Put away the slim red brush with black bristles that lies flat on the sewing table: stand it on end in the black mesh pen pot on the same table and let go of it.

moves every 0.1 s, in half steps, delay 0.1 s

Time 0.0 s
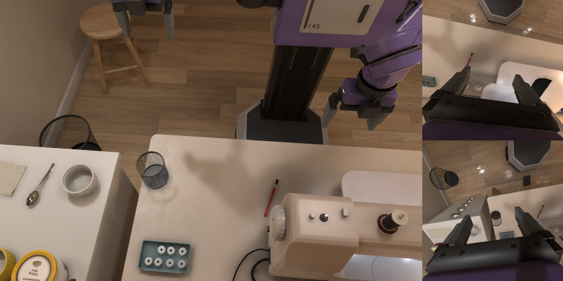C560 R461626398500600499600500492094e534563437 L577652349500600500600500494094e632573408

hold
R507506493e508504488 L509500502
R517516481e519510472 L521498504
R535534459500502500500 L542496508
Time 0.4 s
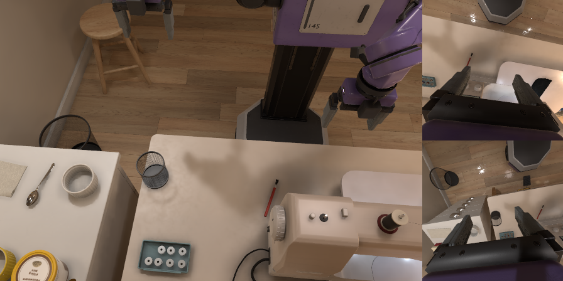C560 R461626397500600499600500492094e534563437 L577652349500600500600500494094e632573408

R557550436500506500500e542522453 L567494512
R574564419500508500500e542520462 L584492513
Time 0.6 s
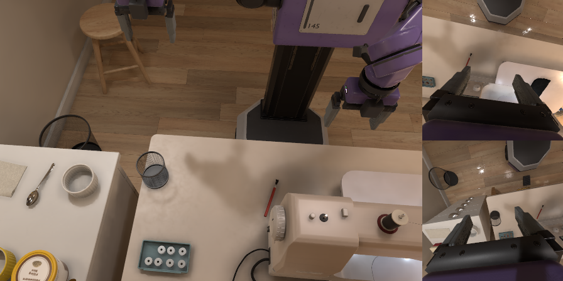C560 R462628395500600499600500492094e536564435 L579651350500600500600500493094e634572409

R588570414500508500500 L592492513
R594574413500508500500e526510489 L581492511
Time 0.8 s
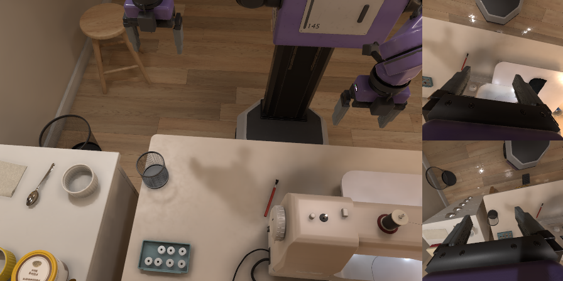C560 R467633389500600499600500490094e540566431 L585651351500600500600500494094e638570411

R600574412500508500492e516506497 L563492511
R602574414498510500500e508502500 L540494509
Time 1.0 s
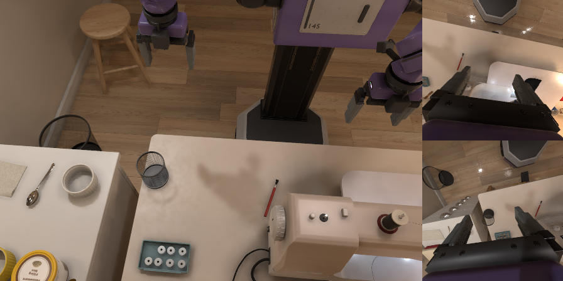C560 R475638383500600500599500488094e543567429 L592650351500600500600500493094e643568413

R602572416496510499488e500500502
R605572419494510499500e492496501
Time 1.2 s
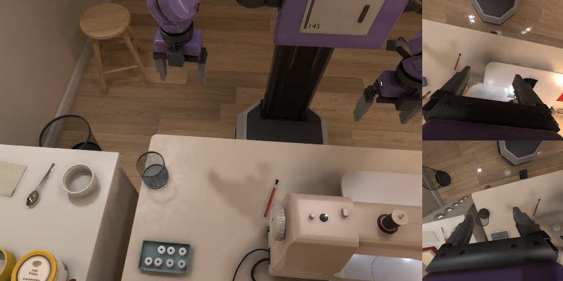C560 R482644376499600500599501486086e544567429 L596650352500600500600500494094e646567414

R609572419492508500491e480494502
R609572421490508500500e475494499
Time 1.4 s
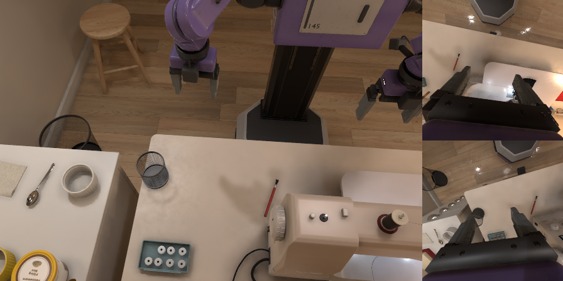C560 R490650370499600499599500483077e544567429 L597650353500600500600500493094e647567415

R610574423486508503490e472498493
R610576424484508503500e481504483
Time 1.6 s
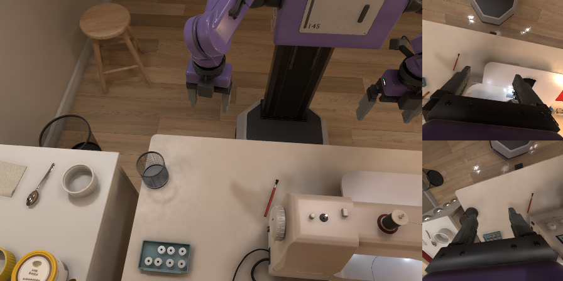C560 R498656364499600497598500481068e542567429 L597650353500600500600500493094e647567415

R614576426482510503490e487508476
R613578428482510503500e489514465
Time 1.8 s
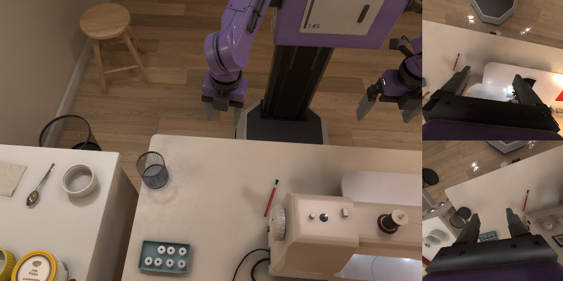C560 R507662358498600494598501479058e540567428 L597650353500600500600500494094e647567415

R611580430482510501490e492518459
R608586435480510502500e497526450
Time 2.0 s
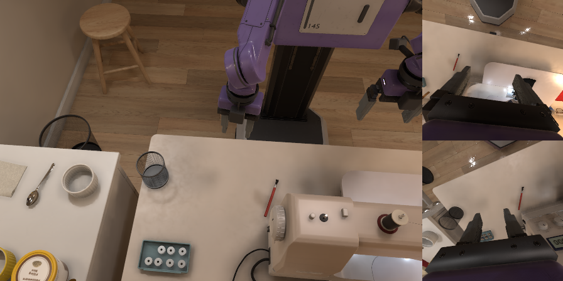C560 R515668352496599490597501476048e540568425 L597650353500600500600500494094e647567415

R606590437480510504500e506534444
R586576449482508503500e495530450
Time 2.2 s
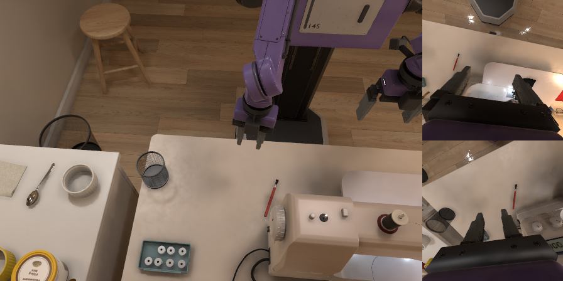C560 R523674347495599486596501473038e540570421 L597650353500600500600500494094e647567415

R557548467e471518465
R528522485e443504480
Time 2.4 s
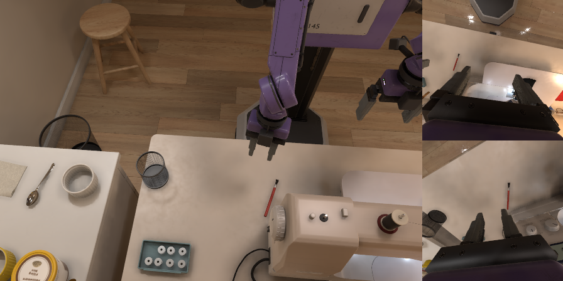C560 R531681343493598482596501471038e541573417 L597650353500600500600500494094e647567415

Re424498488
Re417498491
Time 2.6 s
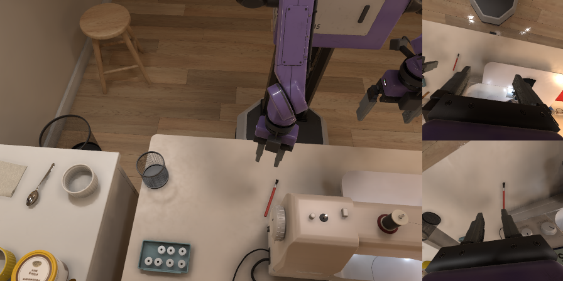C560 R534684341493598480595501470038e537574415 L597650352500600500600500494094e647567415

Re415502491
Re413508490
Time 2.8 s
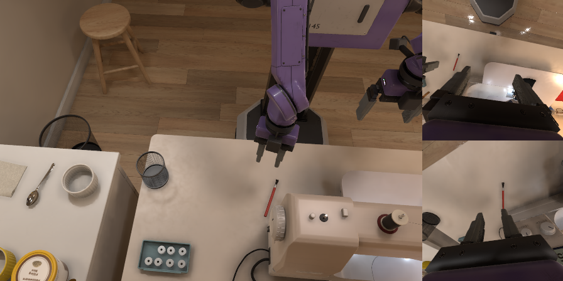C560 R535684341493598479595500470038e531573414 L597650353500600500600500494094e647567415

Re411514490
R500500498500500500503e408520489
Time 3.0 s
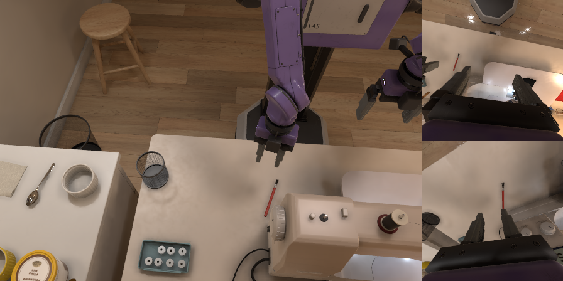C560 R535684341493598479595500470038e525574413 L597650353500600500600500494094e647567415

R515520491496504501500e449528477 L500500500
R538554477489508504496
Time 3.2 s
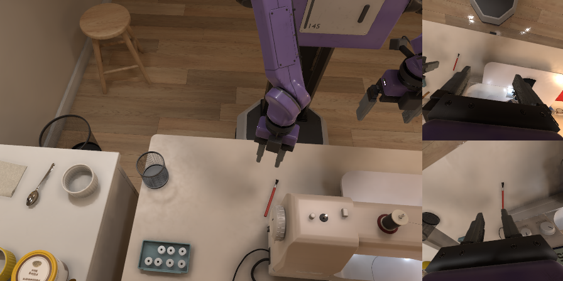C560 R535684341493598479595500470040e518575412 L597650352500600500600500494094e647567415

R558590471485512505500
R564610470485512505500e616548438
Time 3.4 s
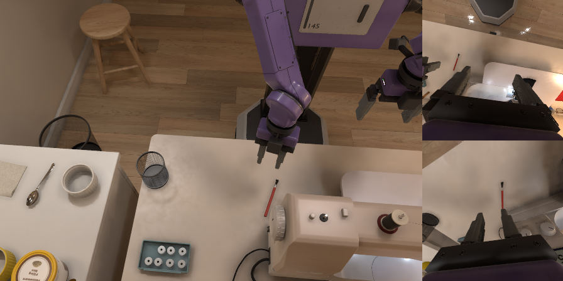C560 R536686340493597477595500468036e515577410 L597650353500600500600500494094e647567415

R551604480489510504500
R530586488
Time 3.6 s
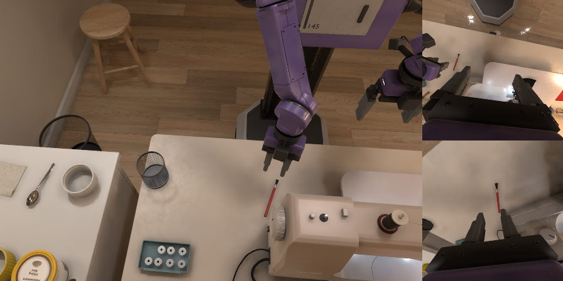C560 R541694338490596474594500465036e524581405 L597650352500600500600500494094e647567415

R513556495494504501500
R504530499
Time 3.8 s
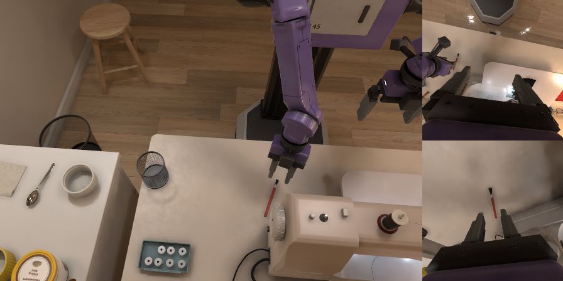C560 R545702336488595472593500463036e531585401 L597650352500600500600500494094e647567415

hold
hold
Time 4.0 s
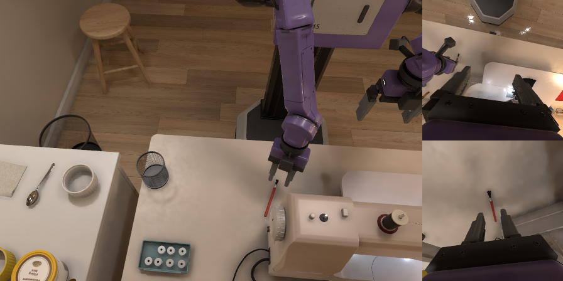C560 R545706336488595471593500462036e535587400 L597650352500600500600500494094e647567415

hold
hold
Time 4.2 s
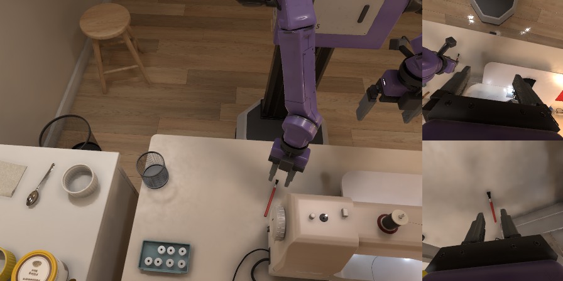C560 R545706336488595470593500462036e535587400 L597650352500600500600500493094e647567415

R498502500
R495512497
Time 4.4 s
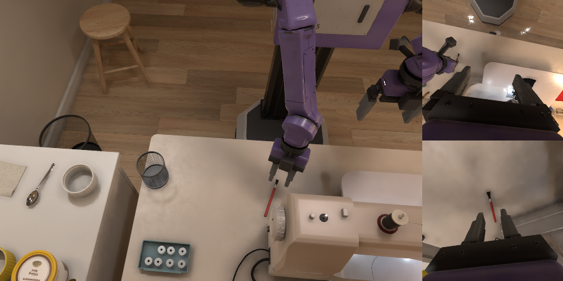C560 R545706336488595470593500462036e535587400 L597650352500600500600500493094e647567415

R495526493
R494544489
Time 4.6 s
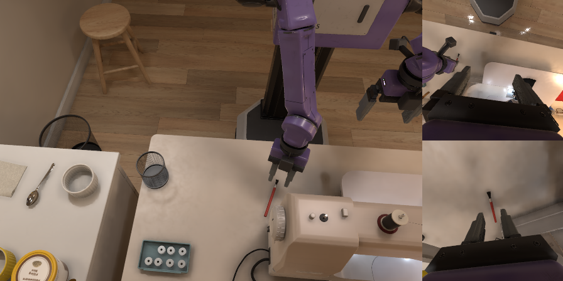C560 R545706336488595470593500462036e535587400 L597650352500600500600500494094e647567415

R493558487
R494562489e509546470
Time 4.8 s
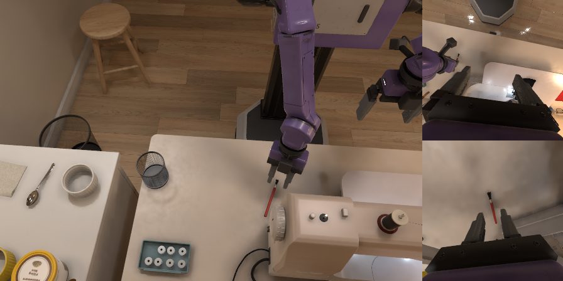C560 R544709335488595470593500462036e536589398 L597650353500600500600500494094e647567415

R495556493
R497544496
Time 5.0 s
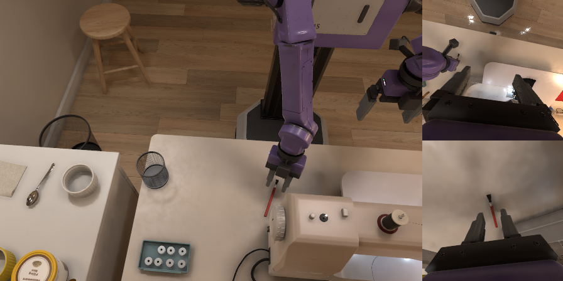C560 R544714334488595471593500462036e537592396 L597650352500600500600500494094e647567415

R500530498
R500518500
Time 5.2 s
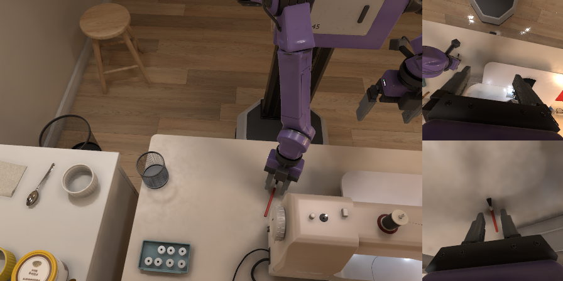C560 R544718334488595471593500462036e537595394 L597650352500600500600500494094e647567415

hold
R500502500
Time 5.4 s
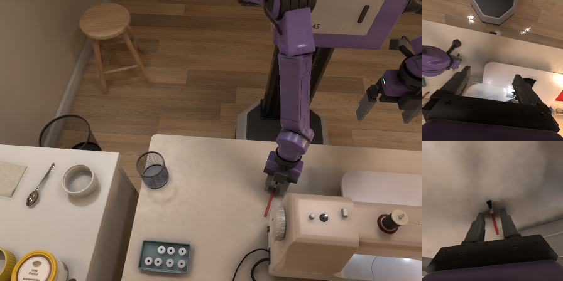C560 R544720334488595470593500462036e538597393 L597650352500600500600500494094e647567415

R500500500500500500464
hold
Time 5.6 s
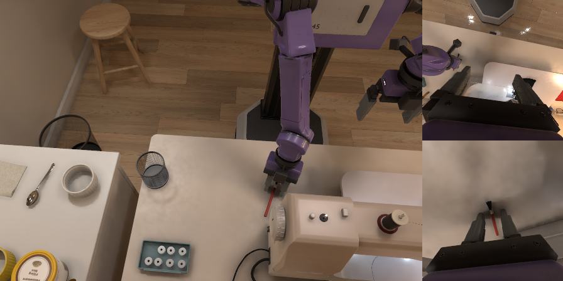C560 R544720334488595470593500462036e538597393 L597650352500600500600500494094e647567415

hold
hold
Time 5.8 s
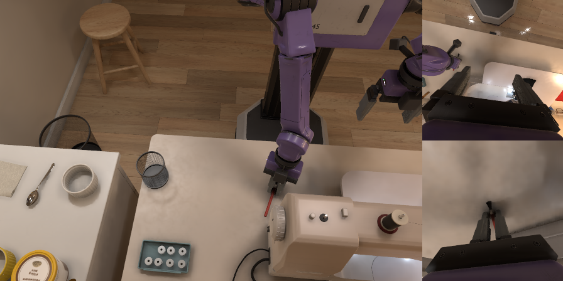C560 R544720334488595470593500462007e538597393 L597650352500600500600500494094e647567415

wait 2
R500486500
R498470502
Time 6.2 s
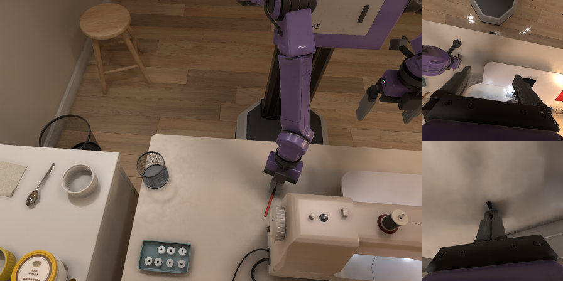C560 R544720334488595470593500462006e538597393 L597650352500600500600500494094e647567415

R498436509500498500500
R493408518502496500500
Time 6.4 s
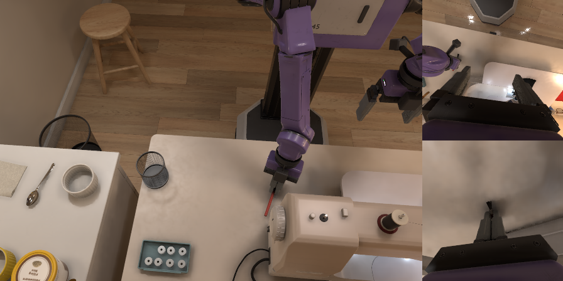C560 R544718334488595470593500462006e538596394 L597650352500600500600500494094e647567415

R487384527509482496500
R478374535519468494500
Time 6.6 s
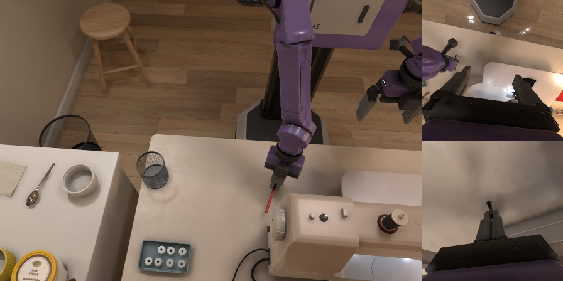C560 R543711335489595470593500463006e536592396 L597650352500600500600500494094e647567415

R467372543535454491500
R454372549547446489500
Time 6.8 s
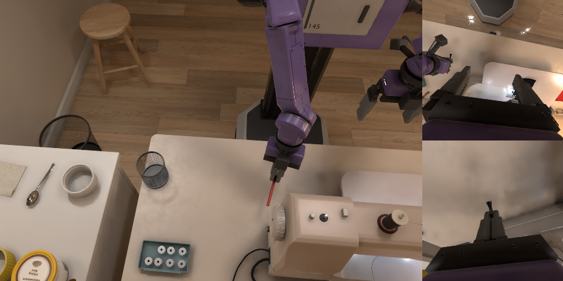C560 R542701338492596474596500471006e527585400 L597650352500600500600500494094e647567415

R441380552557442491500e333512543
R424388553560440495500
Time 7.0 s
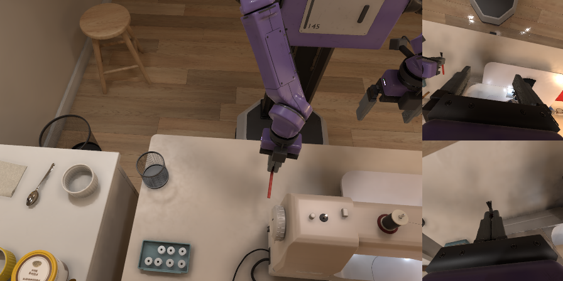C560 R538691341497599485599501485006e513583405 L597650352500600500600500494094e647567415

R408400550563440500500
R393408547562440505500
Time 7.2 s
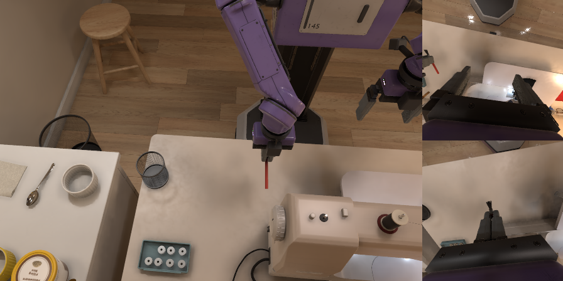C560 R533683345500600500600500501006e501584408 L597650352500600500600500494094e647567415

R377420541561440509500
R366428535559440513500e490518490
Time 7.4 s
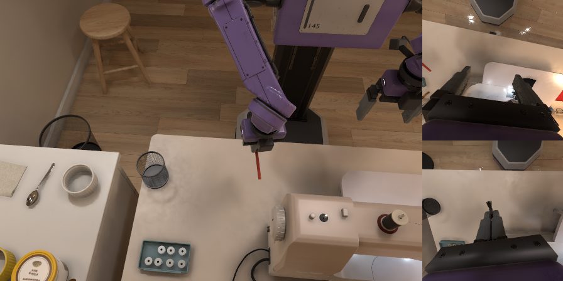C560 R524676349497599516599500517006e496585410 L597650352500600500600500494094e647567415

R355442529559440520500
R349452522555442524500
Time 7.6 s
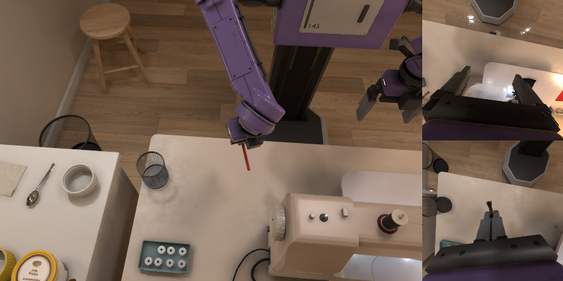C560 R514671351491595529595500532006e495586409 L597650352500600500600500494094e647567415

R344464513552442529500e511526470
R342474503551442533500
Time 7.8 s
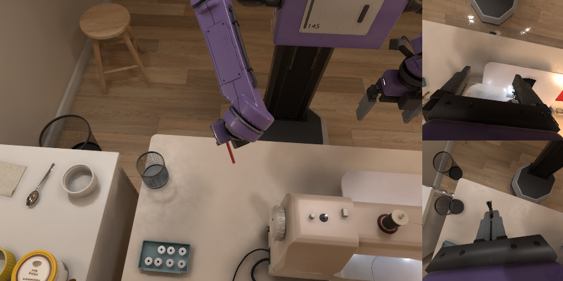C560 R503667353480589540589499546006e495588408 L597650352500600500600500494094e647567415

R340484491550440537500
R342494481547440542500e501546461
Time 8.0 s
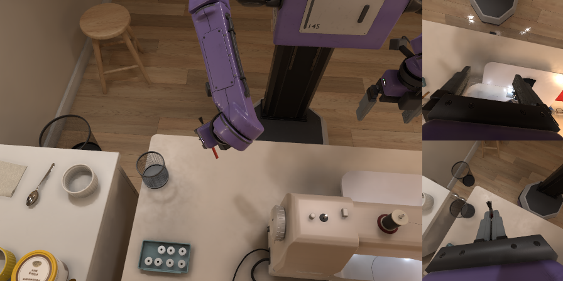C560 R491665353466581547581500559006e495590406 L597650352500600500600500494094e647567415

R357502474540444541500
R378510470531452537500
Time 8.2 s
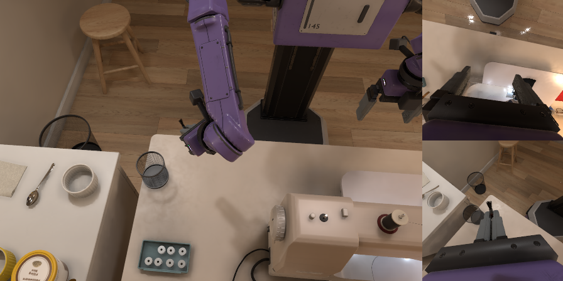C560 R479665352450571550570499571006e496593403 L597650352500600500600500494094e647567415

R409514472521468527500
R439514477
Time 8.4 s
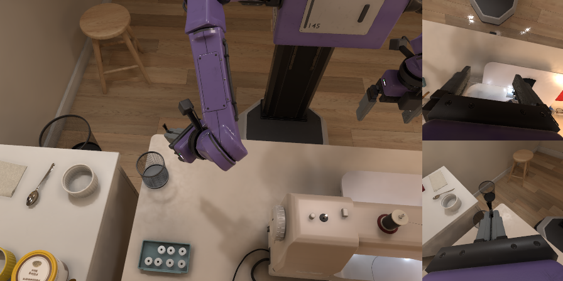C560 R470666350438561549561499579006e495597400 L597650352500600500600500494094e647567415

R465510486
R484506493500496502500
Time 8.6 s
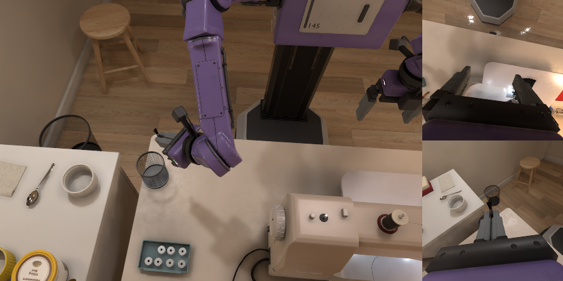C560 R465667348433557548558499582006e495600398 L597650352500600500600500494094e647567415

hold
R498500500500498500500
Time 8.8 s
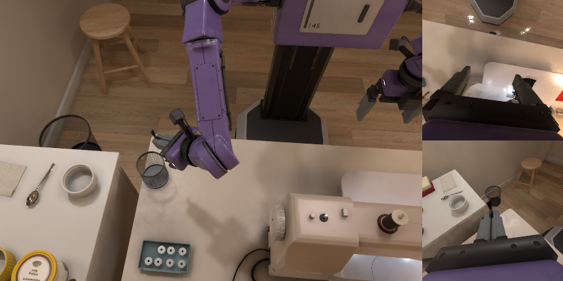C560 R464667347433557547557499582006e495601398 L597650352500600500600500494094e647567415

hold
hold
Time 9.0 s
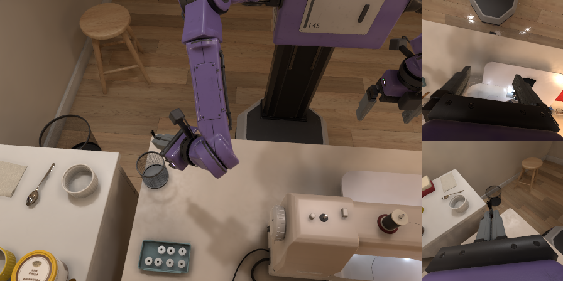C560 R464667348432557547556499583006e494601398 L597650352500600500600500494094e647567415

R482502501
R462508503e477516506
R438528505
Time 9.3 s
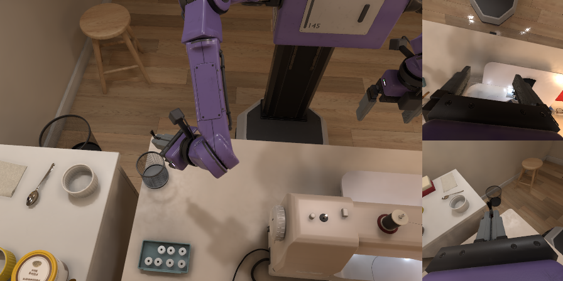C560 R463667348432557547556499583006e494601398 L597650352500600500600500494094e647567415

R426552508
R432582507
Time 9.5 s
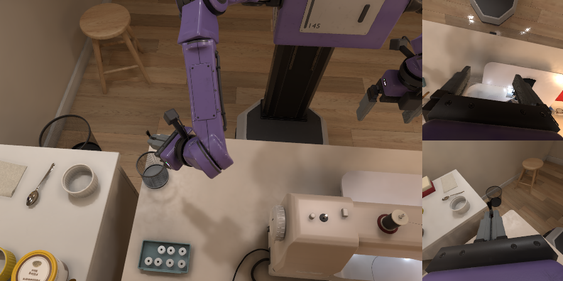C560 R459668348432557547556499583006e492603399 L597650352500600500600500494094e647567415

R448602506
R468612504e486570482
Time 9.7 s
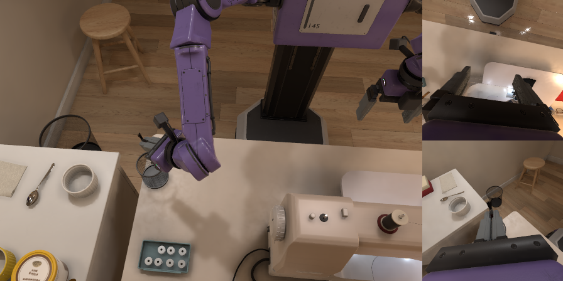C560 R453673348433557547557499582006e489607399 L597650353500600500600500494094e647567415

R482614503
R490602502
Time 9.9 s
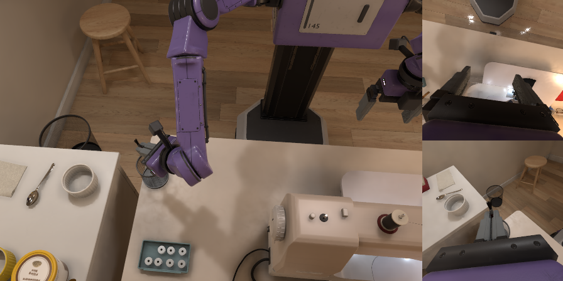C560 R450682349433557547557499582006e488612397 L597650352500600500600500494094e647567415

R494588503
R498566502
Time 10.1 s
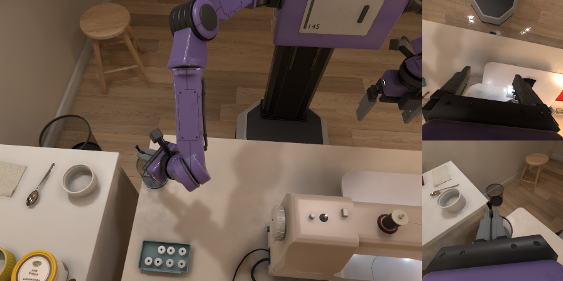C560 R449691349432556547557499582006e488617396 L597650352500600500600500494094e647567415

R502546502
R502526500
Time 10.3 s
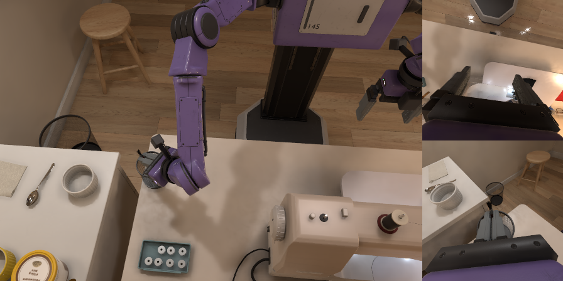C560 R449697349432557547557499582006e489621394 L597650352500600500600500494094e647567415

hold
hold
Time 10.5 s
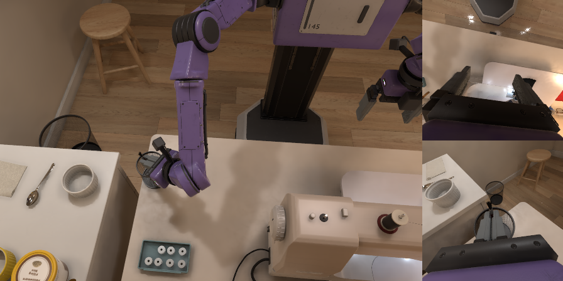C560 R449699349432557547556499583006e489623394 L597650352500600500600500494094e647567415

hold
hold
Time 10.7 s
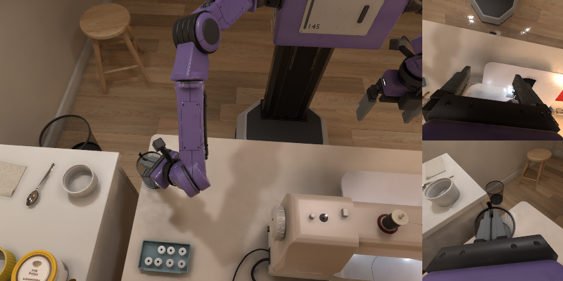C560 R449700349432557547556499583006e489623394 L597650352500600500600500494094e647567415

R500500500500500500514
R500500500500500500512
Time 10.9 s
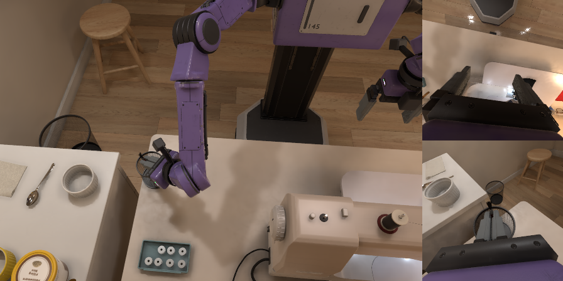C560 R449700349432557547556499583007e489623394 L597650352500600500600500494094e647567415

hold
hold
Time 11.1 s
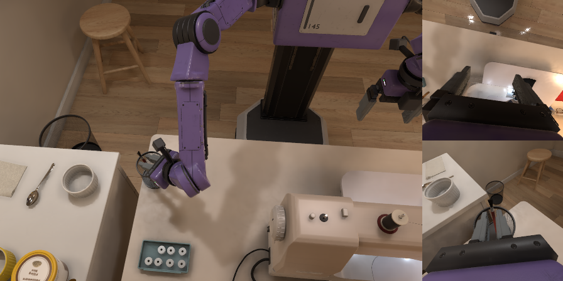C560 R449700349432557547556499583018e489623394 L597650352500600500600500494094e647567415

R504494499
R509486494
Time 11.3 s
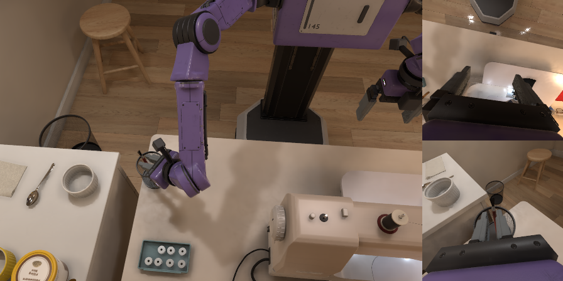C560 R449700349432557547556499583018e489623394 L597650352500600500600500494094e647567415

R520468486
R532446476e513478495
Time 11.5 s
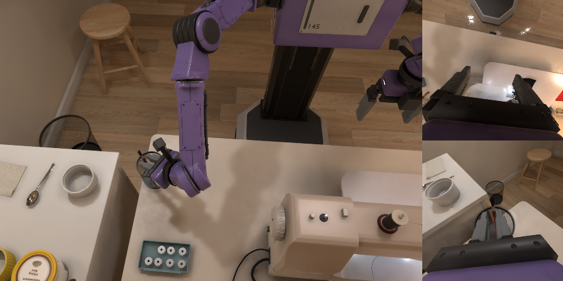C560 R450699349432557547556499583018e489623394 L597650352500600500600500494094e647567415

R541424470500500500513
R547410467
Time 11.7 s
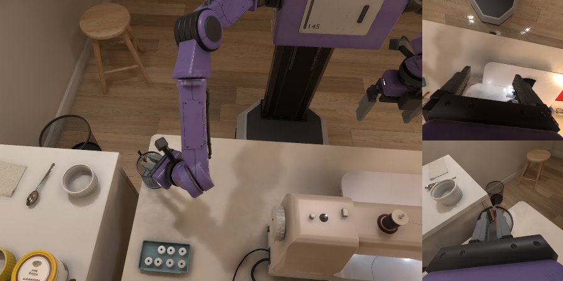C560 R452695347432557547556499583023e490621393 L597650352500600500600500494094e647567415

R545402469500500500539
R542398474
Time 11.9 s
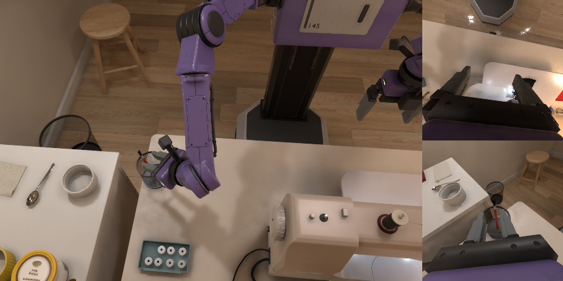C560 R456688344432557546556499583046e492618393 L597650352500600500600500494094e647567415

R533406482500500502519e521458502
R524424487
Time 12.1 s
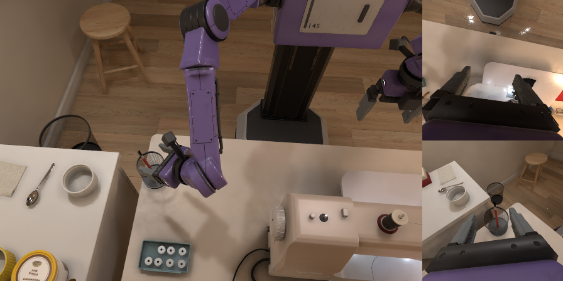C560 R459680342432557546556499583080e494614393 L597650352500600500600500494094e647567415

R513448493
hold
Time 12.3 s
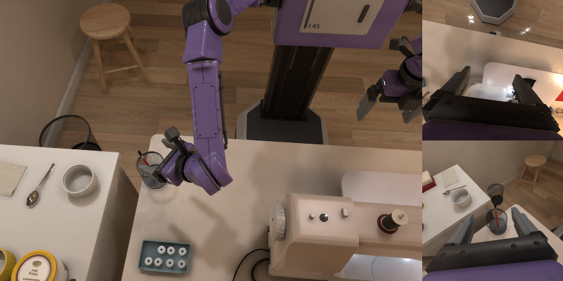C560 R461674341432557546556500583080e496611393 L597650352500600500600500494094e647567415

hold
hold
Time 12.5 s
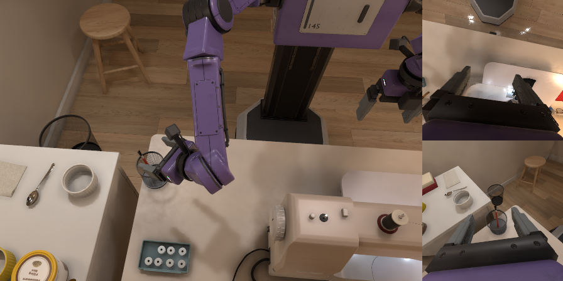C560 R461672341432557546556500583080e496610393 L597650352500600500600500494094e647567415

hold
hold
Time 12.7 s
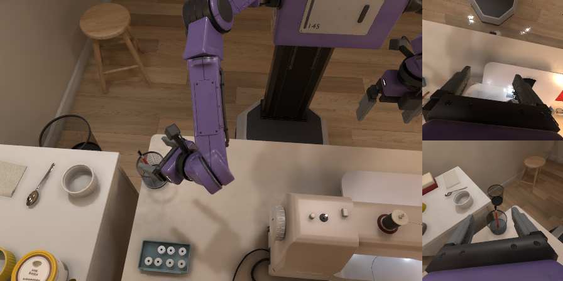C560 R461672341432556546556500583080e496610393 L597650352500600500600500494094e647567415

hold
hold
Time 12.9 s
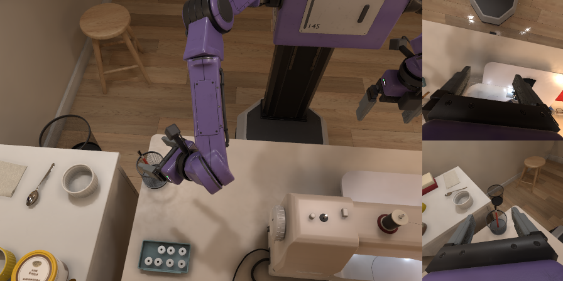C560 R461672341432556546556500583080e496610393 L597650352500600500600500494094e647567415

hold
hold
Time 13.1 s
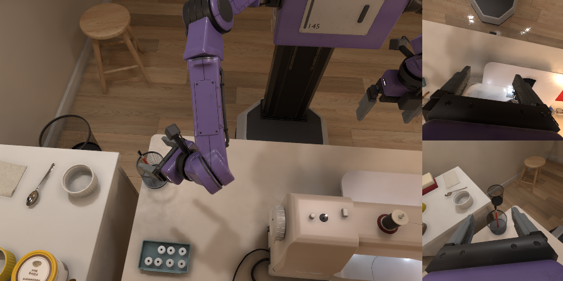C560 R461672341432556546556500583080e496610393 L597650352500600500600500494094e647567415

hold
hold
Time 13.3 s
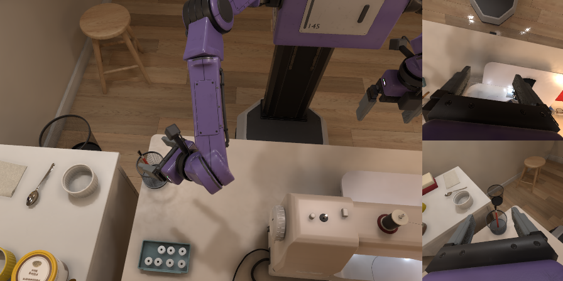C560 R461672341432556546556500583080e496610393 L597650352500600500600500494094e647567415

done
